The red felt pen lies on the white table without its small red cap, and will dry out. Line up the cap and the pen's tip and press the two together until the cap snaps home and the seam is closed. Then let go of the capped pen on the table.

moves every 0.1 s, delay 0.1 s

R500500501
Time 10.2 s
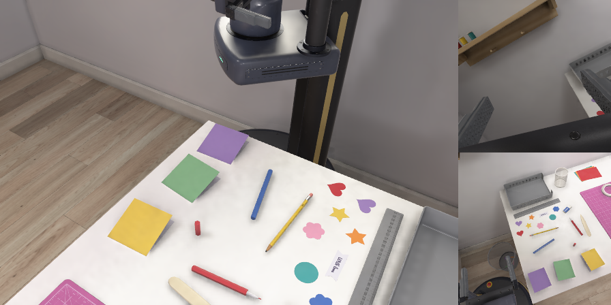C542 R526579447584507446446520419110e499499507

R499501498
R498504493500500501493
R496509484501500503500
R494514475502500505492
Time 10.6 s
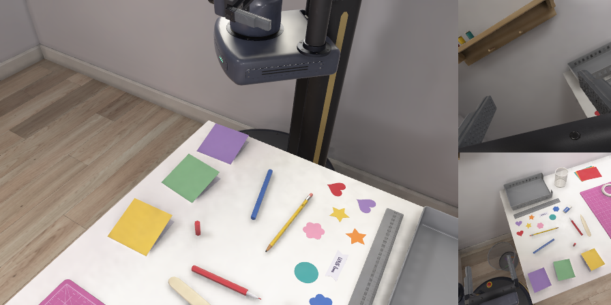C542 R525581445584508446445520419103e499499505

R492519467502499507500
R490523460502499508492
R489524458503500508500
R489525457503500508493
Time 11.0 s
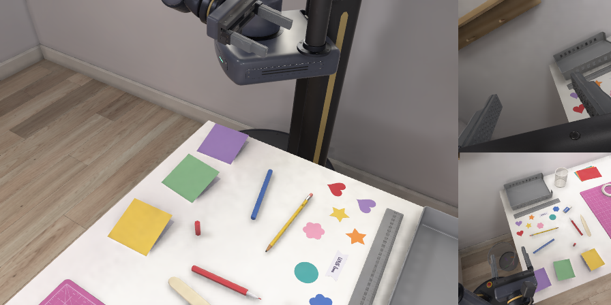C542 R522590429583519448445517418087e495504495

R489525457503500508500
R489525457503501509492
R489525457503501509500
R489524458502500508493
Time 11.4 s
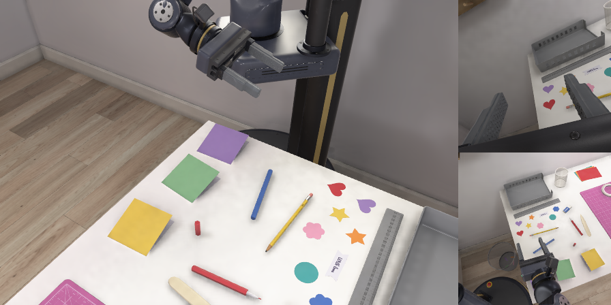C542 R517601410580531449443514419072e492511482

R488524457503500508500
R488525456503501509492
R489524457503501509500
R488524457503501509493
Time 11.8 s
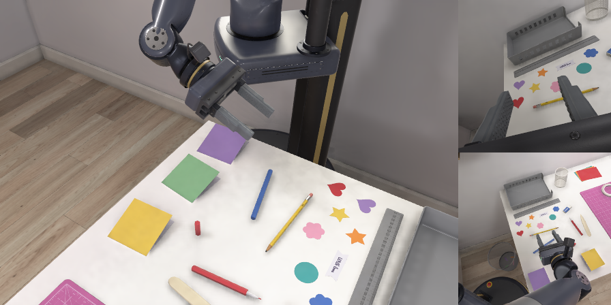C542 R512612391576543451442510419058e490520470

R488524457503501508500
R488524457503501508492
R488525456503501509500
R488524457502501509495
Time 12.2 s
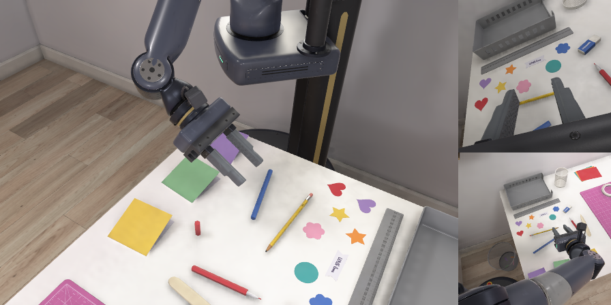C542 R507622371570554453440507420043e489533459

R488525459502501508500
R489525462503501508500
R491527466503502508500
R492528471502502507500
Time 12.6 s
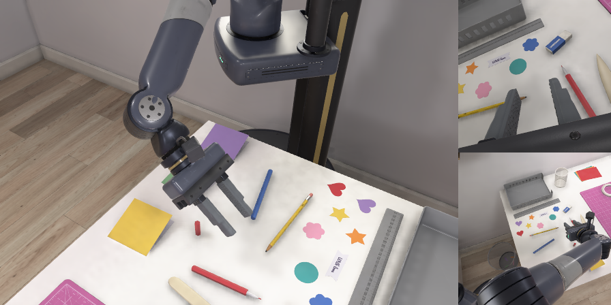C542 R503634353562564455439503421038e489550449

R493528476502501506500
R495525481502501505503
R496519487501501504500
R497513492500501503496
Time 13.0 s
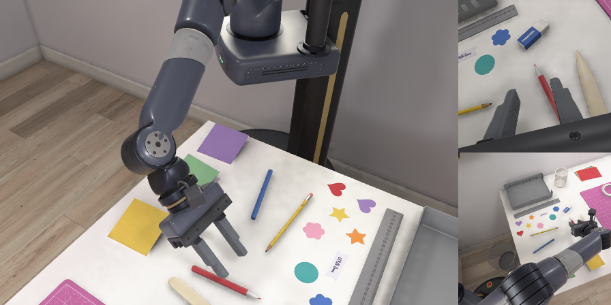C542 R500646343556570457438501421041e490568443

R498506496500501502500
hold
hold
R501499501
hold
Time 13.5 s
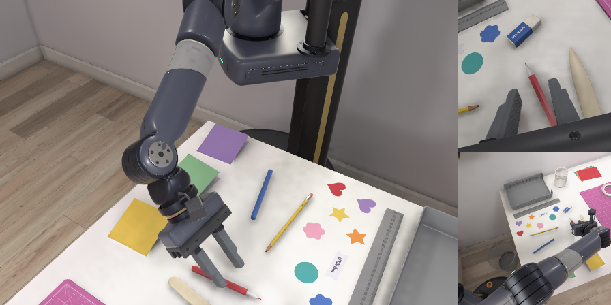C542 R500648341554572456437500422036e491573442

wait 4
R500498501
hold
hold
R500498502500500500503
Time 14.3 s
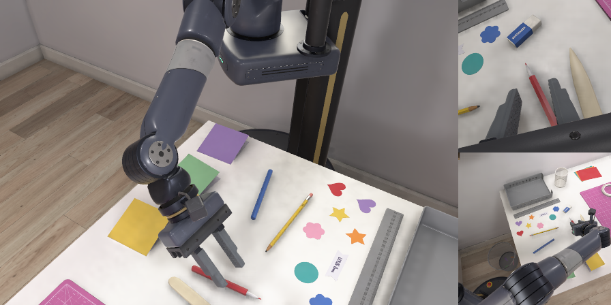C542 R500648341554572456437500422036e491573442

R501499501
R502501499500500500495
R502503498
R502503498500501500495
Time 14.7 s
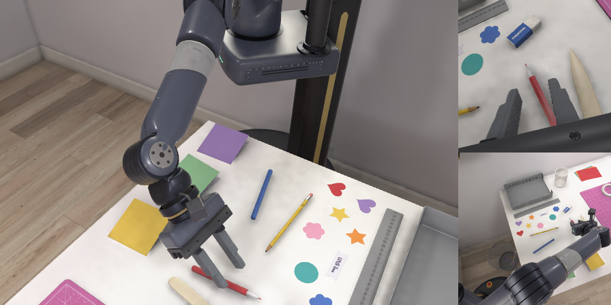C542 R500648341554572457437500422033e491574442

R502503499
R502503498
R502503499
R501504500
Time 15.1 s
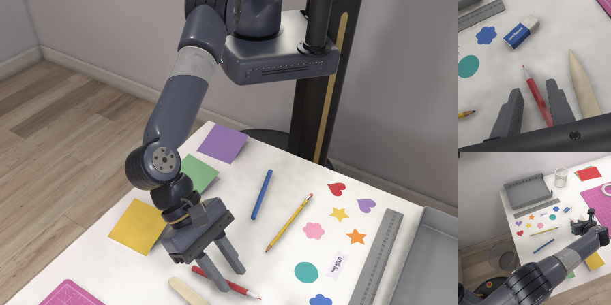C542 R501650340554572456437500423031e491577441

R500504501
R500505501500501500503
R501504501
R501504501500500500495
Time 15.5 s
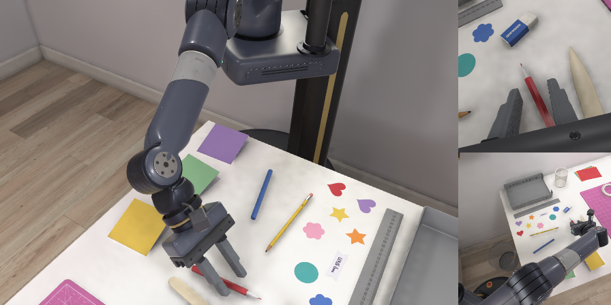C542 R501653340554572456436500423034e491578441

R500504501
R500504501
R500504502
R500499501
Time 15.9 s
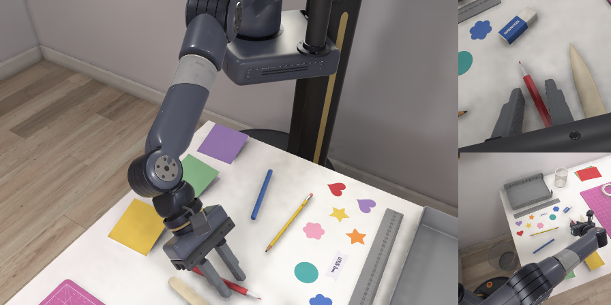C542 R501654339554572456436500423028e491580441

hold
hold
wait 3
R501499502500500500481
hold
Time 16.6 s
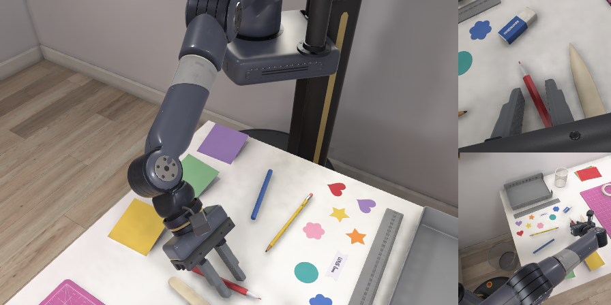C542 R501654339554572456436500423029e491580441

hold
R500499501
R500499501500500500497
hold
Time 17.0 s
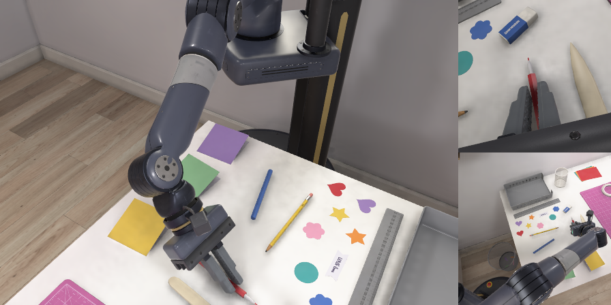C542 R501654340554572456436500423011e491580441

hold
R500496501
R500493502
R501486505
R501479509
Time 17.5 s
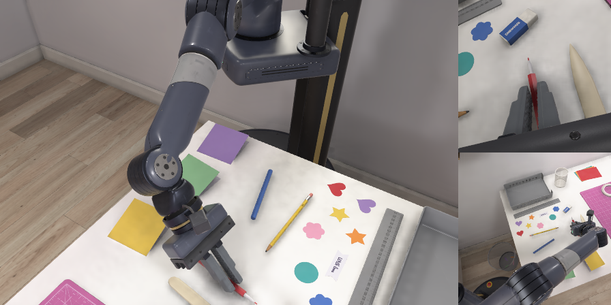C542 R501653340554572456436500423010e491579441

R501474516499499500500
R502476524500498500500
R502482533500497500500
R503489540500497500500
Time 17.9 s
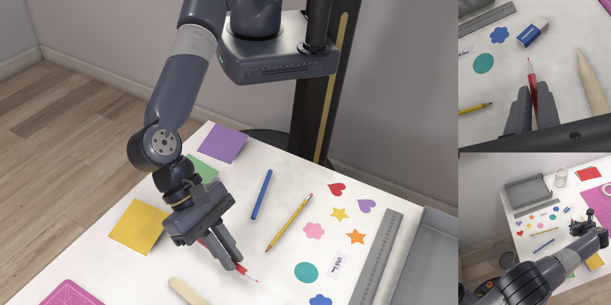C542 R501644346554572456437500422010e491563444

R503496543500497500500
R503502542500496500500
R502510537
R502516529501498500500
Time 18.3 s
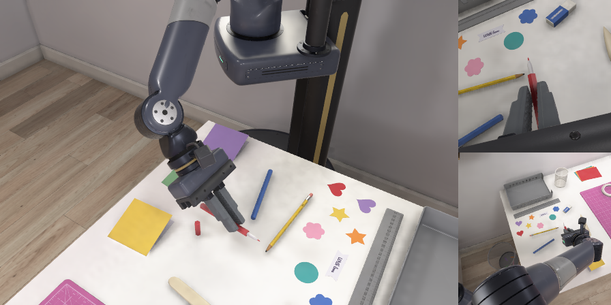C542 R502642363556572458441499419010e490547450

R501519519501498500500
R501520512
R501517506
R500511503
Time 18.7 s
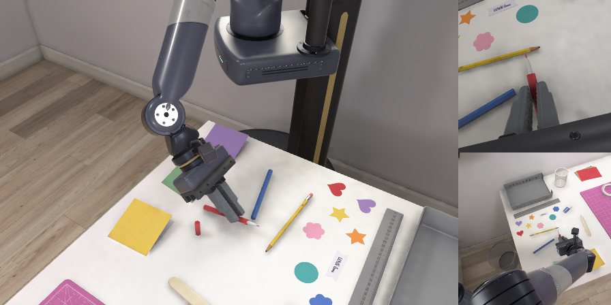C542 R503650372557572460443500418009e489547451

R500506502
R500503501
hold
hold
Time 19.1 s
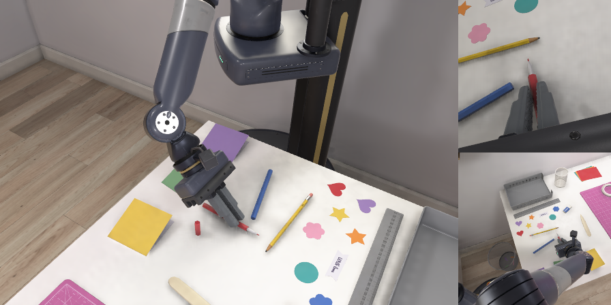C542 R503654373557572460443500418009e489549450

hold
R501499501500500500518
hold
hold
hold
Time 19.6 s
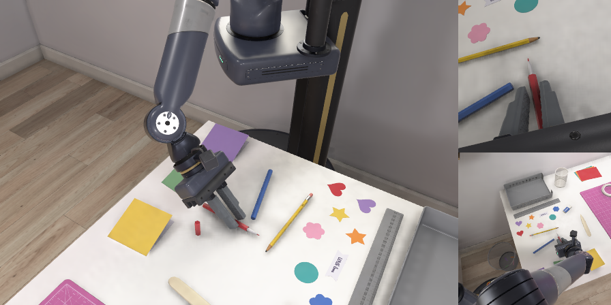C542 R503654373557572460443500418021e489549450

hold
hold
R499499501500500501500
R499497502501500503500
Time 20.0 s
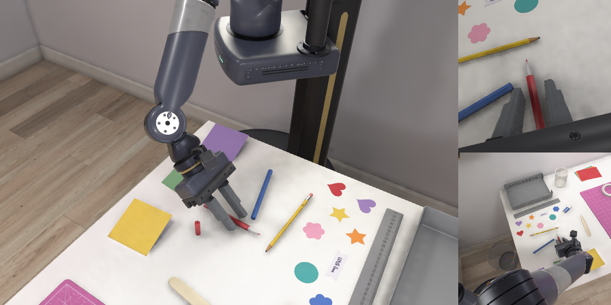C542 R503654373557572460443500418027e489549450

R499496502503500505504
R498494502506500508500
R497494503508500512500
R497493503510500514500
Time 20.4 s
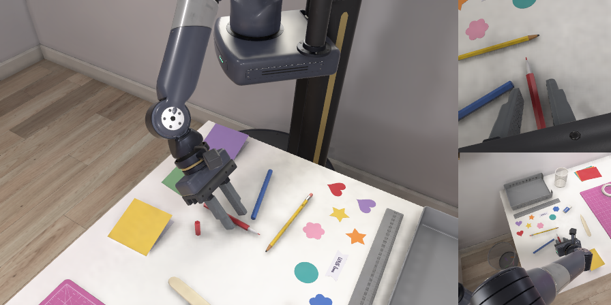C542 R502653373551578464443500418031e491546450

R497494503511500515500
R496495503511500516500
R496495503510500516500
R497495503511500516500
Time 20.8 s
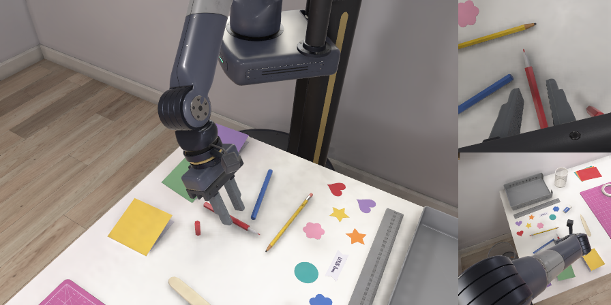C542 R501651374532592477443500418031e497542451

R497496503511500516500
R497497503511500516500
R497497503511500516500
R497498503511500515500
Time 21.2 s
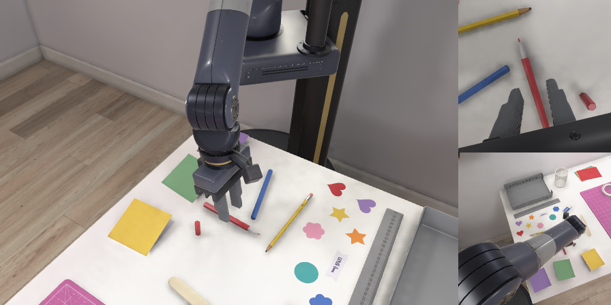C542 R499649375509599493442500418031e504543449

R497499503511500515500
R496499503511499516500
R497499503511499516500
R497500504511500516500
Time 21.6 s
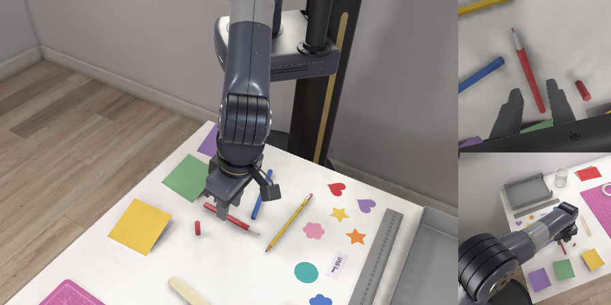C542 R498649376486599510443500418031e511550445

R497500503510500515500
R497499503509500513500
R498499503507500511500
R499500502505500507500
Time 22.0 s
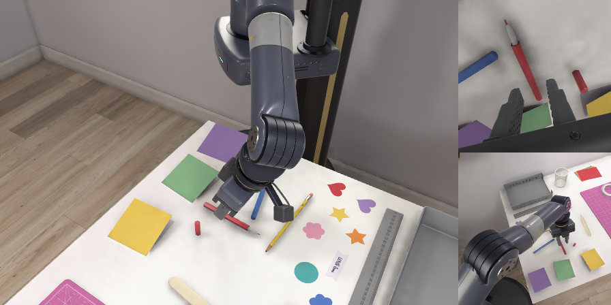C542 R496648377466591524443500418031e517561440

R499499501503500504500
R499499501
hold
hold
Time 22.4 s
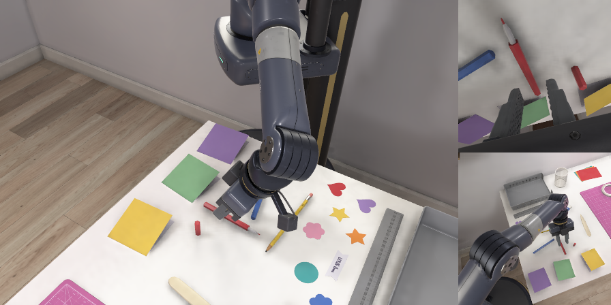C542 R496648377459587529443500418031e519566439

hold
R500500502
R500502502
R500503502
R500504503
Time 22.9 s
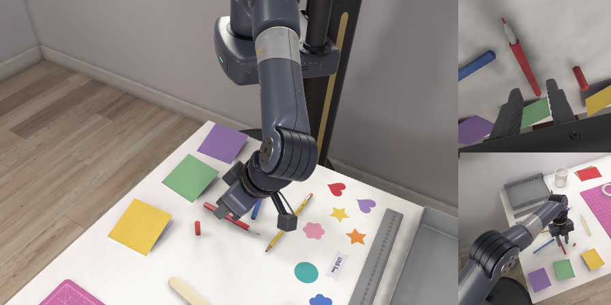C542 R496649378459587529443500418031e519565439

R500504503
R500504503
R499504503500500500503
R499504502
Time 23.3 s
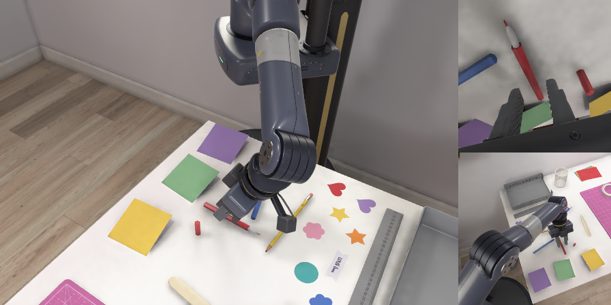C542 R496651379459587529443500418031e519566439

R500504501500500500495
R500505501
R500504501
R500504501
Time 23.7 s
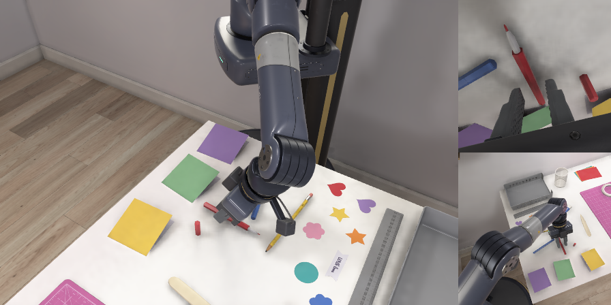C542 R496654379459587529443500418029e519567439

R500504500
R500504501
R500503501
R500499501
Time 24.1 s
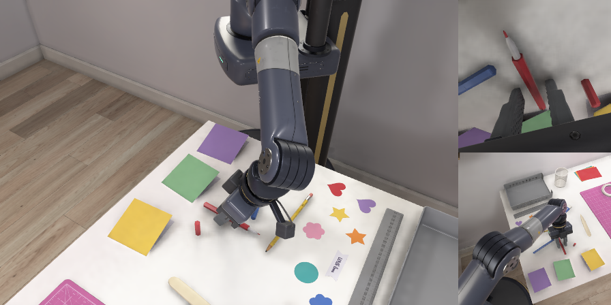C542 R496655379459587529443500418029e519568439

hold
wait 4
R500499501500500500480
hold
hold
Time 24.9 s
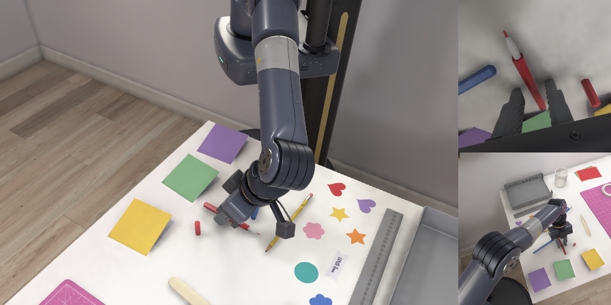C542 R496655379459587529443500418024e519568439

hold
hold
R500496501
R500492501499500499497
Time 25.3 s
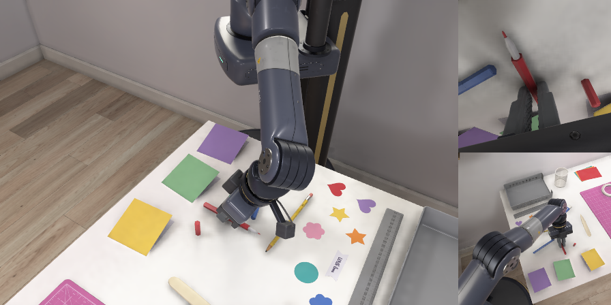C542 R496655379459587529443500418010e519568439

R500486500497501496500
R499481500495503493500
R499477499493504491500
R499476497491505488500
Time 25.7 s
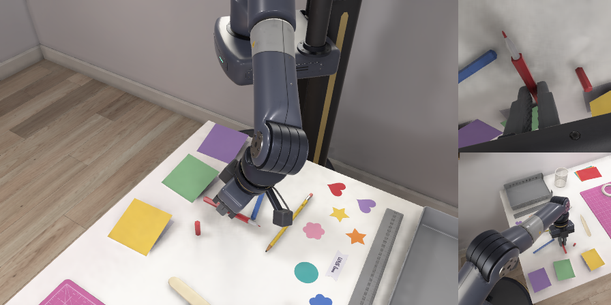C542 R496649378466591525440500420010e517561440

R499479495489505487500
R499482495488505486500
R500487495488506486500
R499490495488506486500
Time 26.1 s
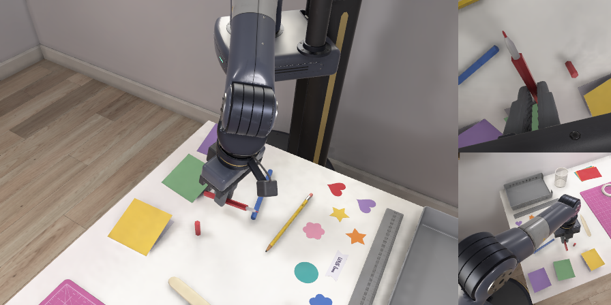C542 R496640376486598511435499424010e511548445

R499492495488505487500
R499492494488505487500
R499493494488505488500
R499494495487506488500
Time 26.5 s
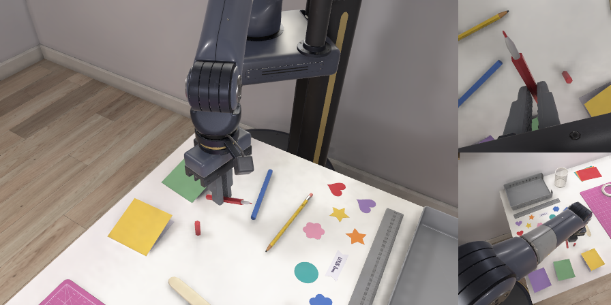C542 R495637373506600494429500430010e505540450

R500494495486506488500
R500494494486505488500
R500495494486505488500
R500495494486505488500
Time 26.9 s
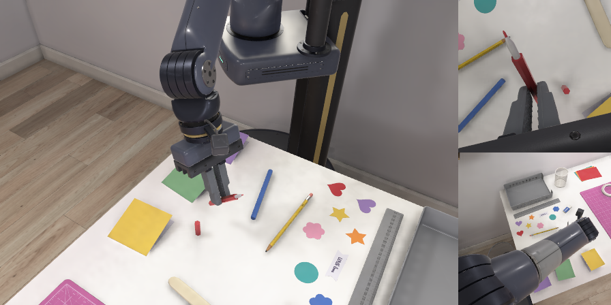C542 R495635370522594473423500436010e500534455

R500495494486505489500
R500495494486506490500
R499496494485506490500
R500497494485505490500
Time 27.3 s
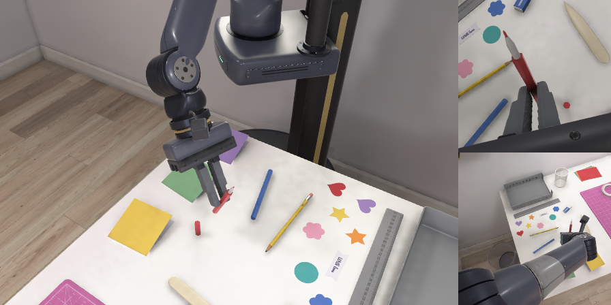C542 R495633367533581452418500443010e495532458

R500500494485505490500
R500503494485505490500
R499508495485505491500
R499512495487505492500
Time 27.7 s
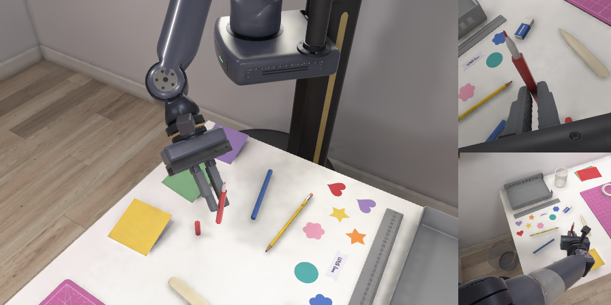C542 R494634364540563433414500449010e491534458

R500514497490504495500
R500515498493503497500
R500512500496501498500
R500507500498500499500
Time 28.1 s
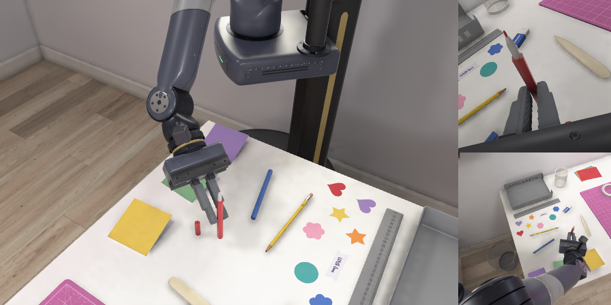C542 R494641363540551424411500454010e489541454

R500503501
hold
hold
R500500501
R500501501
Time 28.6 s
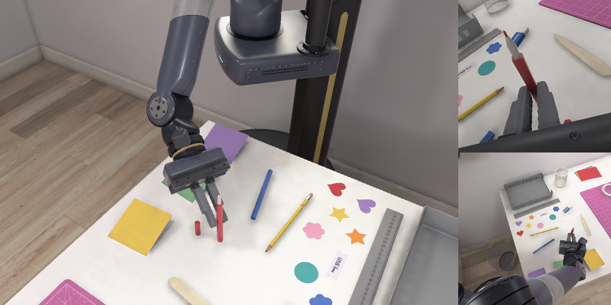C542 R494642363540550423411500454010e488543453

R500502501
R500503501
R500503501499500499500
R500502501
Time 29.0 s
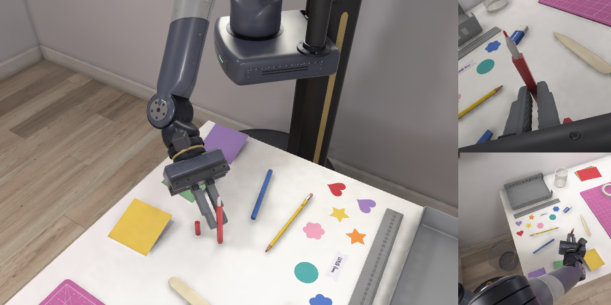C542 R494644363540550423411500454010e488544453

R500501501500500500500
R501501501
R501502501
R500499501
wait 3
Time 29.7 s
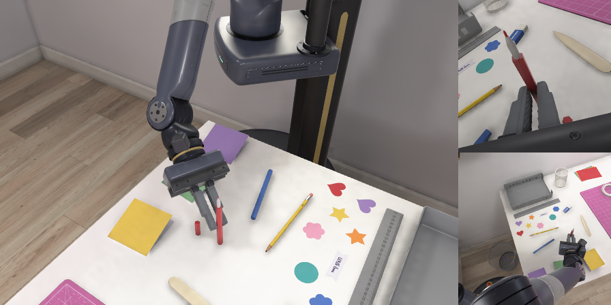C542 R494644363541549423411500454010e487545452

hold
hold
R501499501500500500520
hold
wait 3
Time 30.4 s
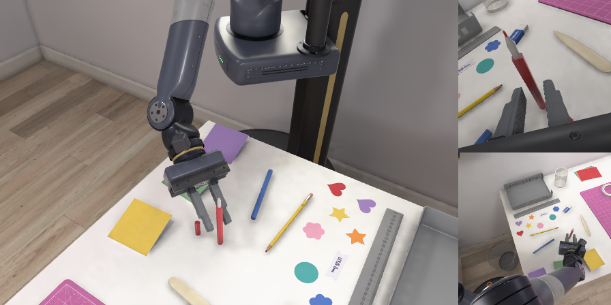C542 R494644363541549423411501454029e487545452

hold
hold
R499498503
R497496506500500500505
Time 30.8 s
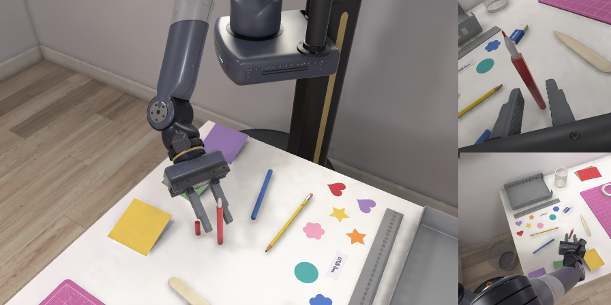C542 R494644363541549423411501454030e487545452

R492494511501500501500
R488493515502500501500
R483495517503500502500
R478498518505500503500
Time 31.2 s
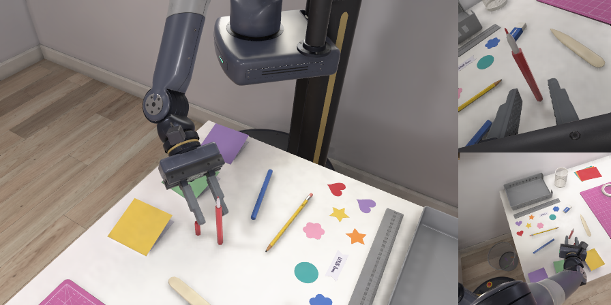C542 R491642367540551424411500454035e486542455

R479503515505500503500
R483506510505500503504
R491507506
R496506503501500501497
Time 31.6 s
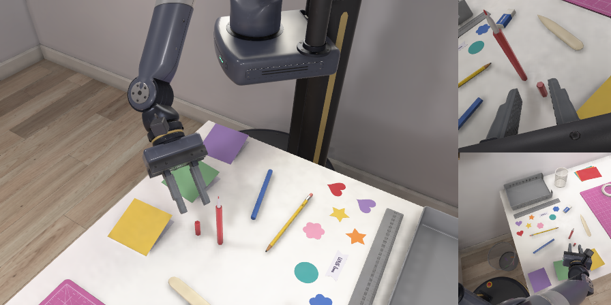C542 R482644373538558428411500454039e481540458

hold
R500500501500500500500
R501499501
hold
hold
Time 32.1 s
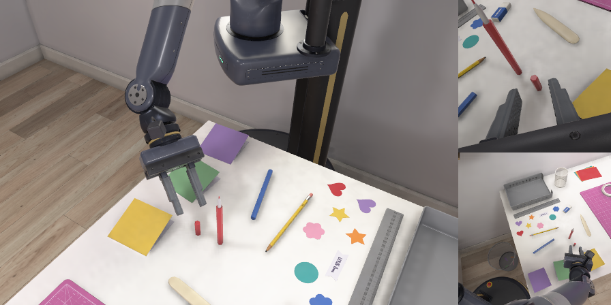C542 R481645374537559428411500454036e481541458

hold
R501500499500500500503
R502502497500500500495
R503506495
R504509493500500500492
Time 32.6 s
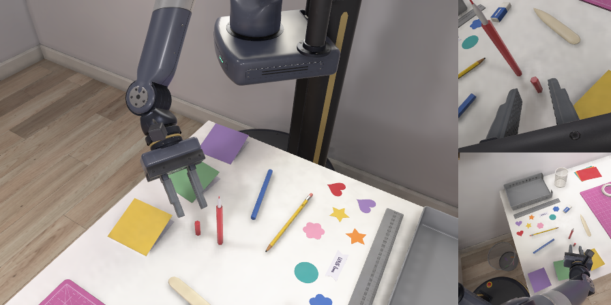C542 R482646372537559428411500454031e481541457

R504509492
R504508492
R504506494
R503503496
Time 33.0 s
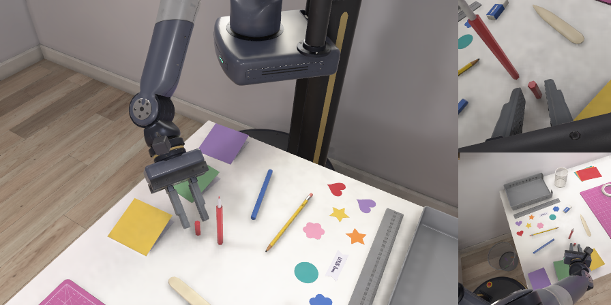C542 R483651369537559429411500454027e482546454

hold
R500500501500500500503
hold
R500499501500500500496
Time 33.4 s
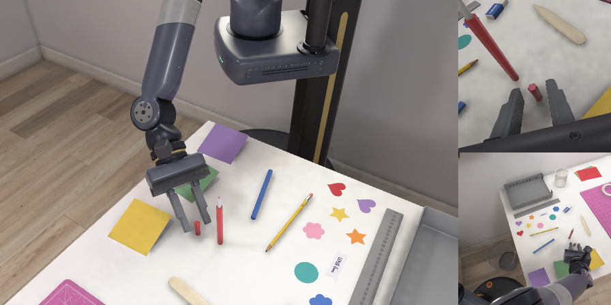C542 R484651368537559429411500454030e482547453

hold
hold
hold
R500499501499500500482
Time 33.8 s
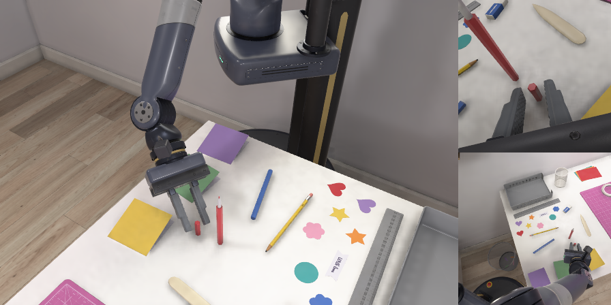C542 R484651368537559429411500454026e482547453

hold
hold
hold
R501497501
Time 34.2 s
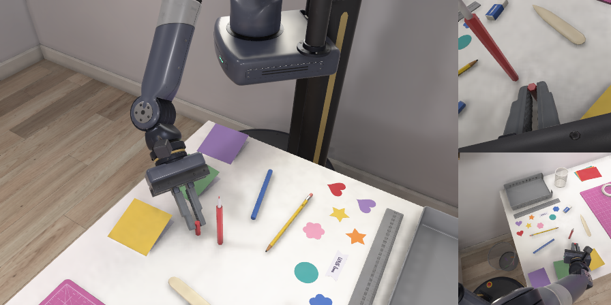C542 R484651368537559428411500454010e482547453

R501494501500500500497
R500486500
R500476500
R500466501
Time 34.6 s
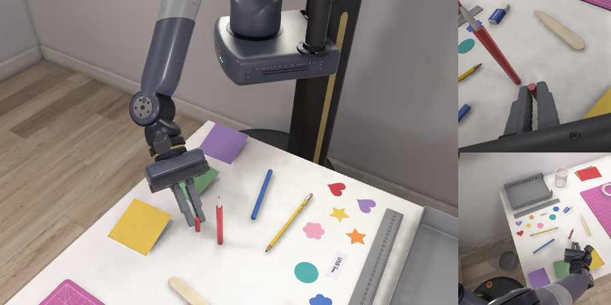C542 R484647368537559428411500454009e482545454

R500458502
R500454501
R501452500
R504456499
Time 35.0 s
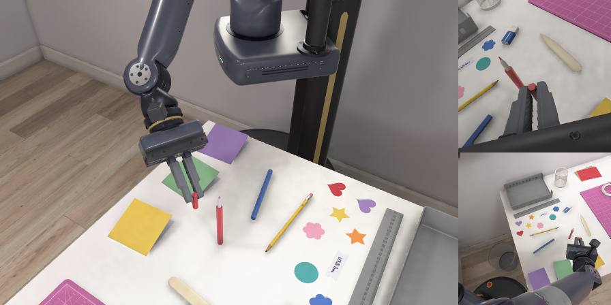C542 R484629368537559428411500454009e485533461

R509464497
R515474493
R519486490
R520496490
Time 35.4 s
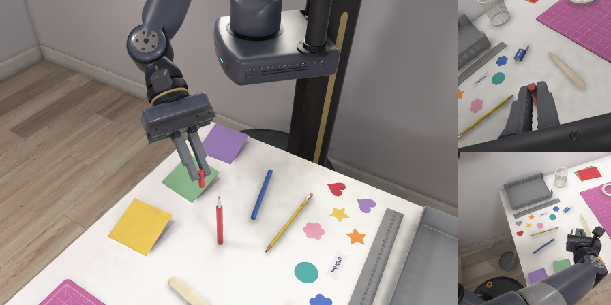C542 R488615366537559428411500454009e490525466

R516501493500500500500
R510504496
R504504499
R501503501
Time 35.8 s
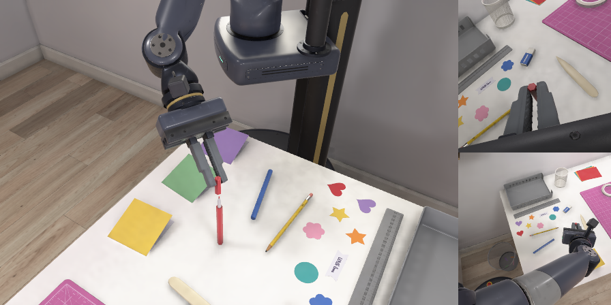C542 R494616362537559428411500454009e494525464

hold
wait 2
R501500501
R501501501
R501502502
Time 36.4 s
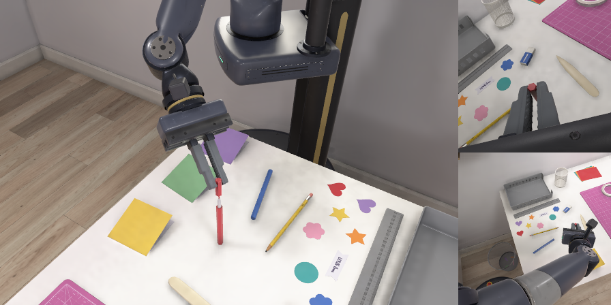C542 R494617363537559428411500454009e494526464

R500503502
R500504501
R500505501
R501505501
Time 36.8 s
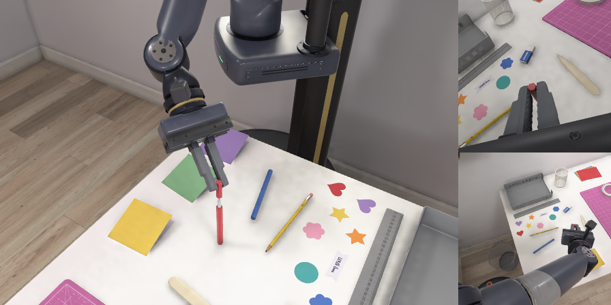C542 R494619363537559428411500454009e493526463

R500505501
R500505501
R500504501
R501504501
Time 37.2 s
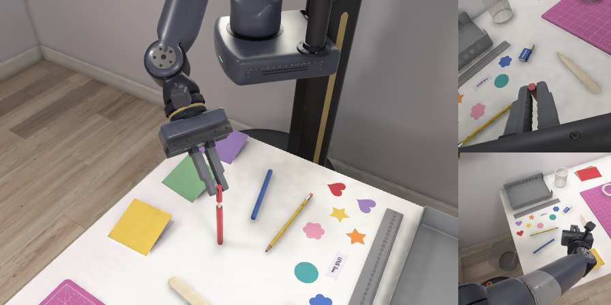C542 R494621363537559428411500454009e493528462

R501505501
R500505501
R500505501
R500504501
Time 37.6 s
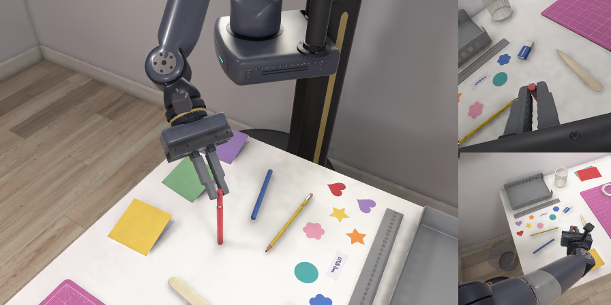C542 R495624363538559428411500454009e493529461

R500505501
R500506501
R500508501
R501509502
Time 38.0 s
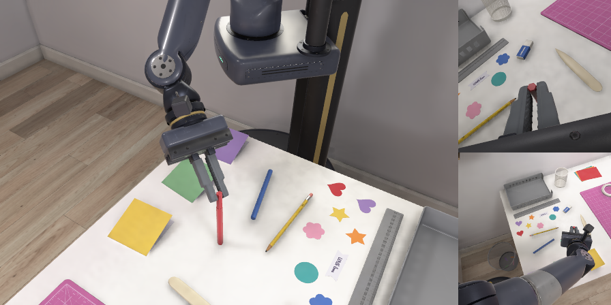C542 R494625363538558428411500454009e492530460

R500500501500500500500
R500500501501500500500
R501500501
hold
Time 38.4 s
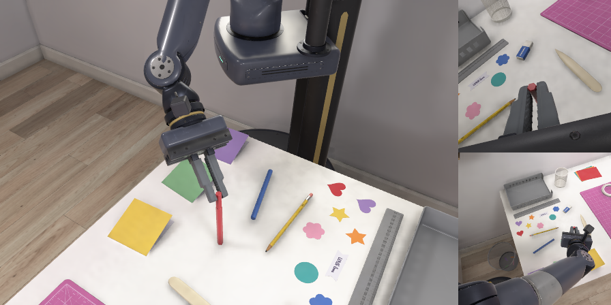C542 R494625362538558428411500454009e492530460

hold
hold
R500500501501500500519
R501500502
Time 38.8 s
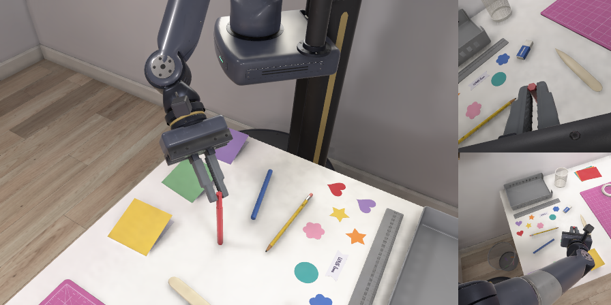C542 R494625363538558428411500454010e492530460

hold
hold
hold
R500500501499499500500
R500501500497497499500
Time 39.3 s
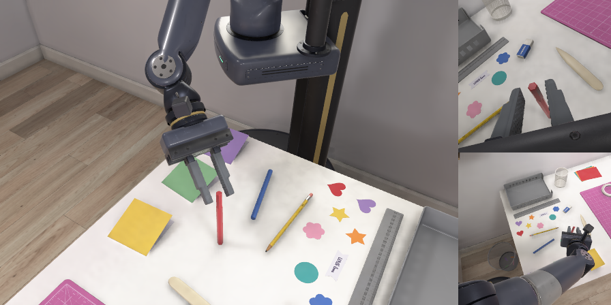C542 R495625363538559428411500454028e492530460

R500502500495495497500
R500504501492492495500
R501505501491490494500
R500505500490489493500
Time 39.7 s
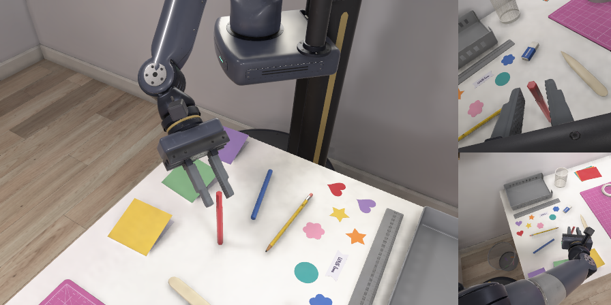C542 R495627363546552428415500447028e489534458

R501505500490489492500
R500506501490489491500
R501505501490489492500
R501505501491489491500
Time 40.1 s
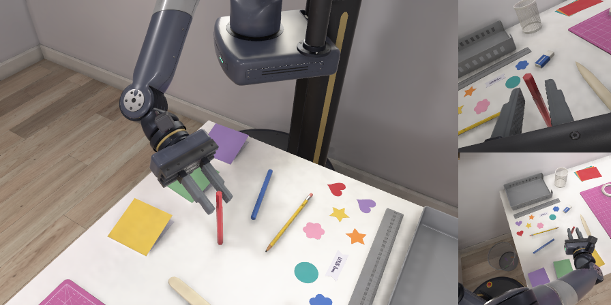C542 R495629362562535430425501434028e482545454

R501505501492489491500
R500506501492489490500
R500505501492489490500
R501505501493490490500
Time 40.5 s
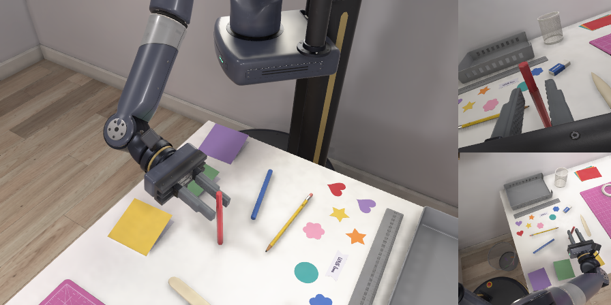C542 R495632362577518439438501422028e477560450

R501504501495492492500
R501502501496495495500
hold
R500500501499499499500
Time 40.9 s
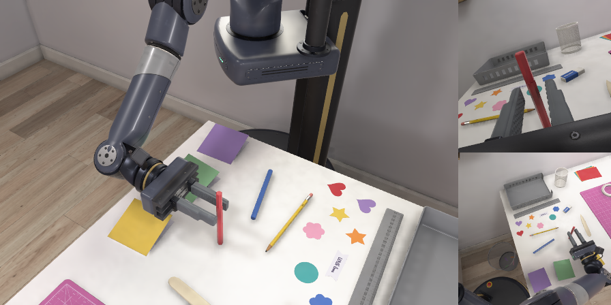C542 R495634363585504448448501415028e474575448

R500499501
hold
R501499501500500500494
hold
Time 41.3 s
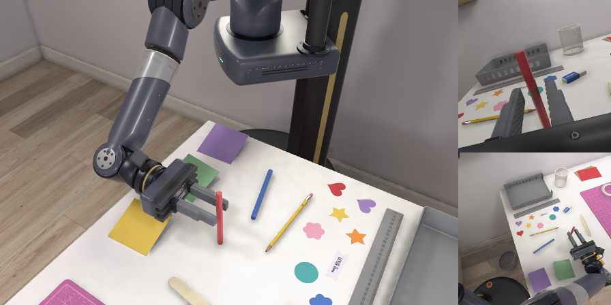C542 R495634363586503449449501414028e474576448

R502499500
R502499500500500500487
R501499501
hold
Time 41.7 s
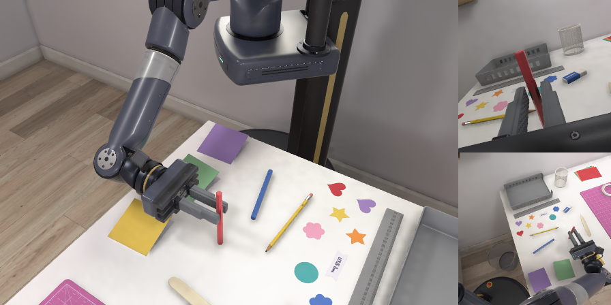C542 R496634362586503449449501414013e475576448

R500499501500500500497
hold
hold
R501498501
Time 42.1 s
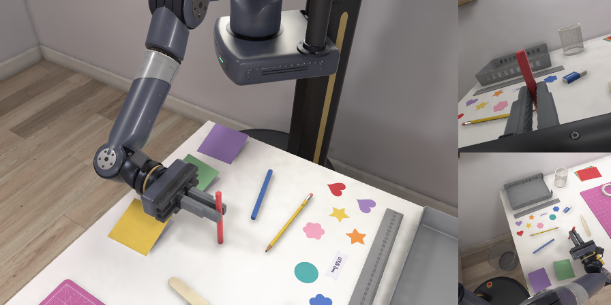C542 R495634362586503449449501414009e474576448

R501495501
R501491501500500502500
R501485500501500504500
R502482499503500507500
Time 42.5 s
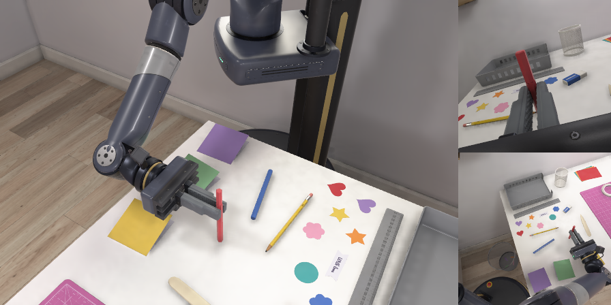C542 R496632362586504449449500414009e475574448

R502484497504499511500
R503487496506498514500
R504493495507498516500
R504498494507499518500
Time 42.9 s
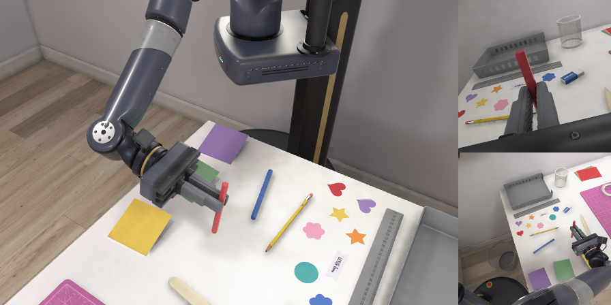C542 R497626361584523451450498413009e477563450

R503502494507499518500
R504505495507499518500
R504507494506500518500
R504506494506500518500
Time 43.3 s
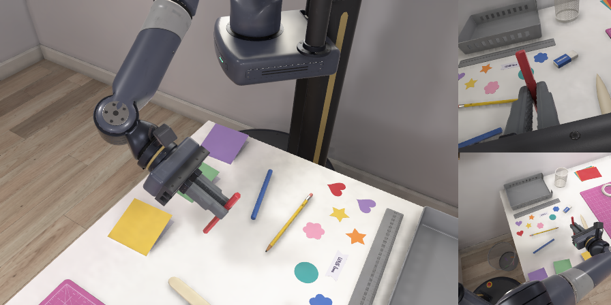C542 R498628358575549456453494412009e482555450

R503508494507500518500
R503508494507500518500
R504509494506500518500
R504510495506500518500
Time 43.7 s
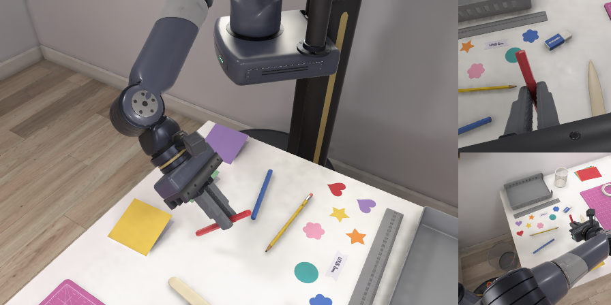C542 R500631354559571462455490411009e489552449

R503511494506500518500
R503511494506501518500
R503512495506501518500
R504513494506501519500
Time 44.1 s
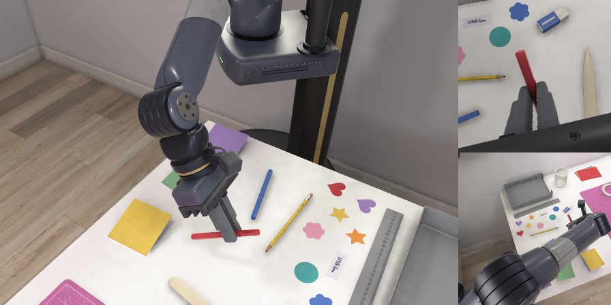C542 R501636351538587469457487411009e496552446

R504515494505501519500
R503516494505501518500
R502518495505501517500
R502520496505502517500
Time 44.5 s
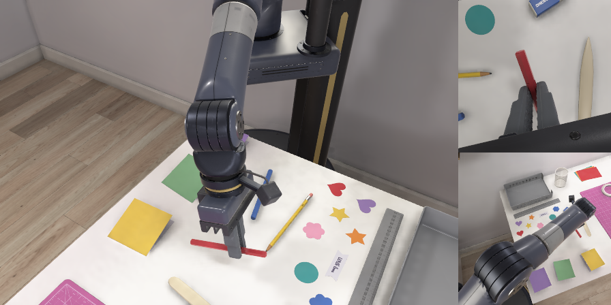C542 R502643348512596476460483410009e505558442

R503520497504502515500
R502518498503501512500
R500514499502501508500
R500510500501500504500
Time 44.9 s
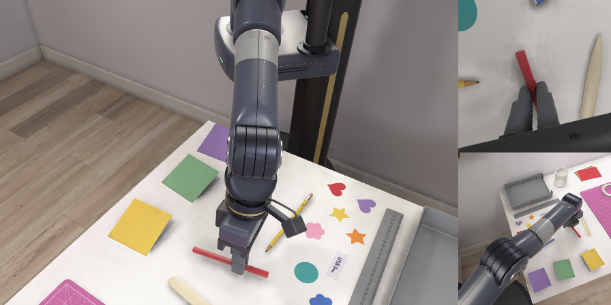C542 R503652347492598482462480410009e512569439

R500506501
R500503501
hold
hold
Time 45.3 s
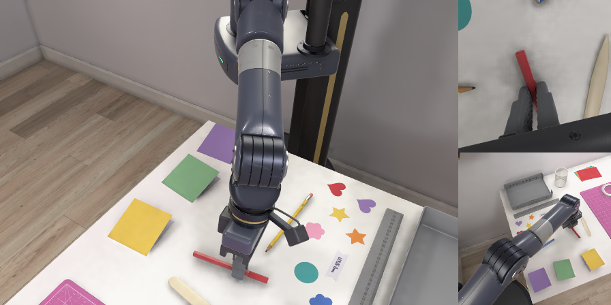C542 R503655346489598483462480410009e513573438

hold
R500500501
R500501501
R500502502
hold
R500499501
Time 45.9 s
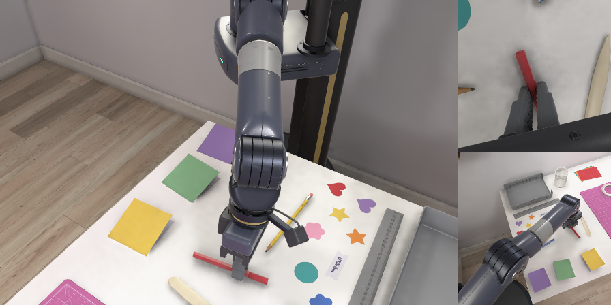C542 R503655346490598482462480410009e513573438

hold
hold
hold
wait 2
R500499502500500500512
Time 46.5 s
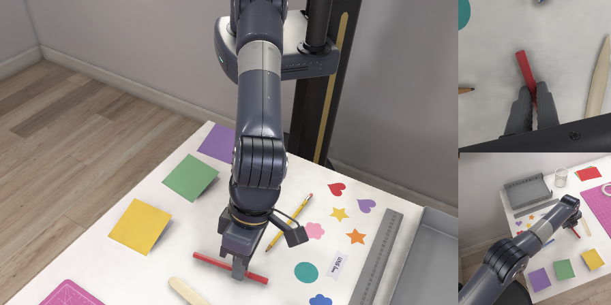C542 R503655346490598483462480410009e513574438

hold
hold
hold
hold
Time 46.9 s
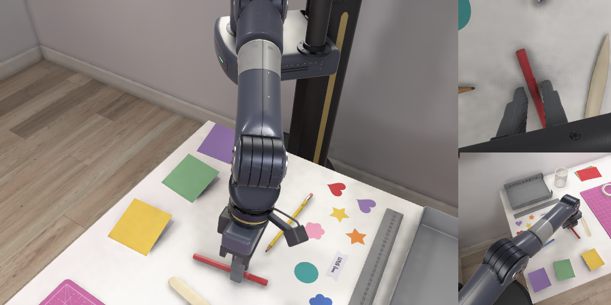C542 R503655346490598483462480410021e513573438

R501498502
R501494503500500500505
R502486505
R502478508499500500510
R502472512
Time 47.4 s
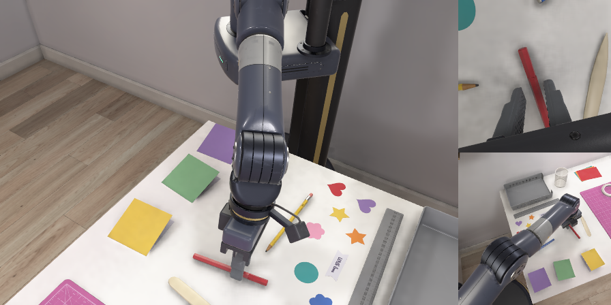C542 R504652347490598483462480410026e513569439

R502467516500500500512
R502467518
R501470518501500500506
R501478514
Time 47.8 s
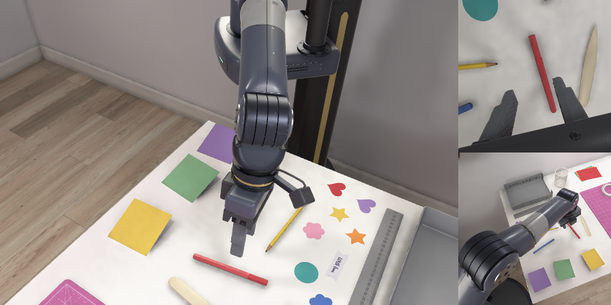C542 R504640354490598482462479410046e514552443

R501486509
R500493505
hold
R500499501
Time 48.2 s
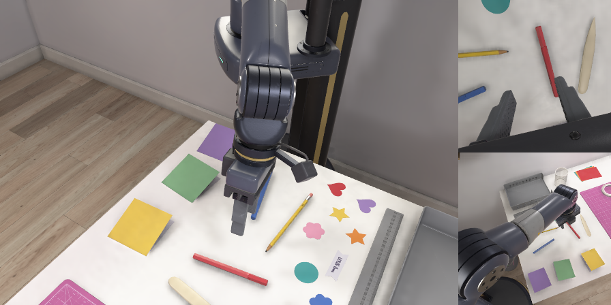C542 R505633358490598483462480410050e514545447

hold
hold
hold
hold
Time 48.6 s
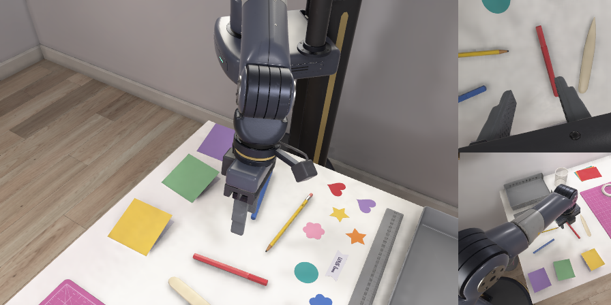C542 R505633358490598483462480410050e514545447

hold
hold
hold
hold
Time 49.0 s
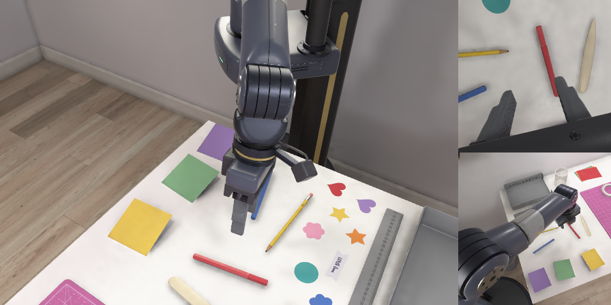C542 R505633358490598483462480410050e514545447

done
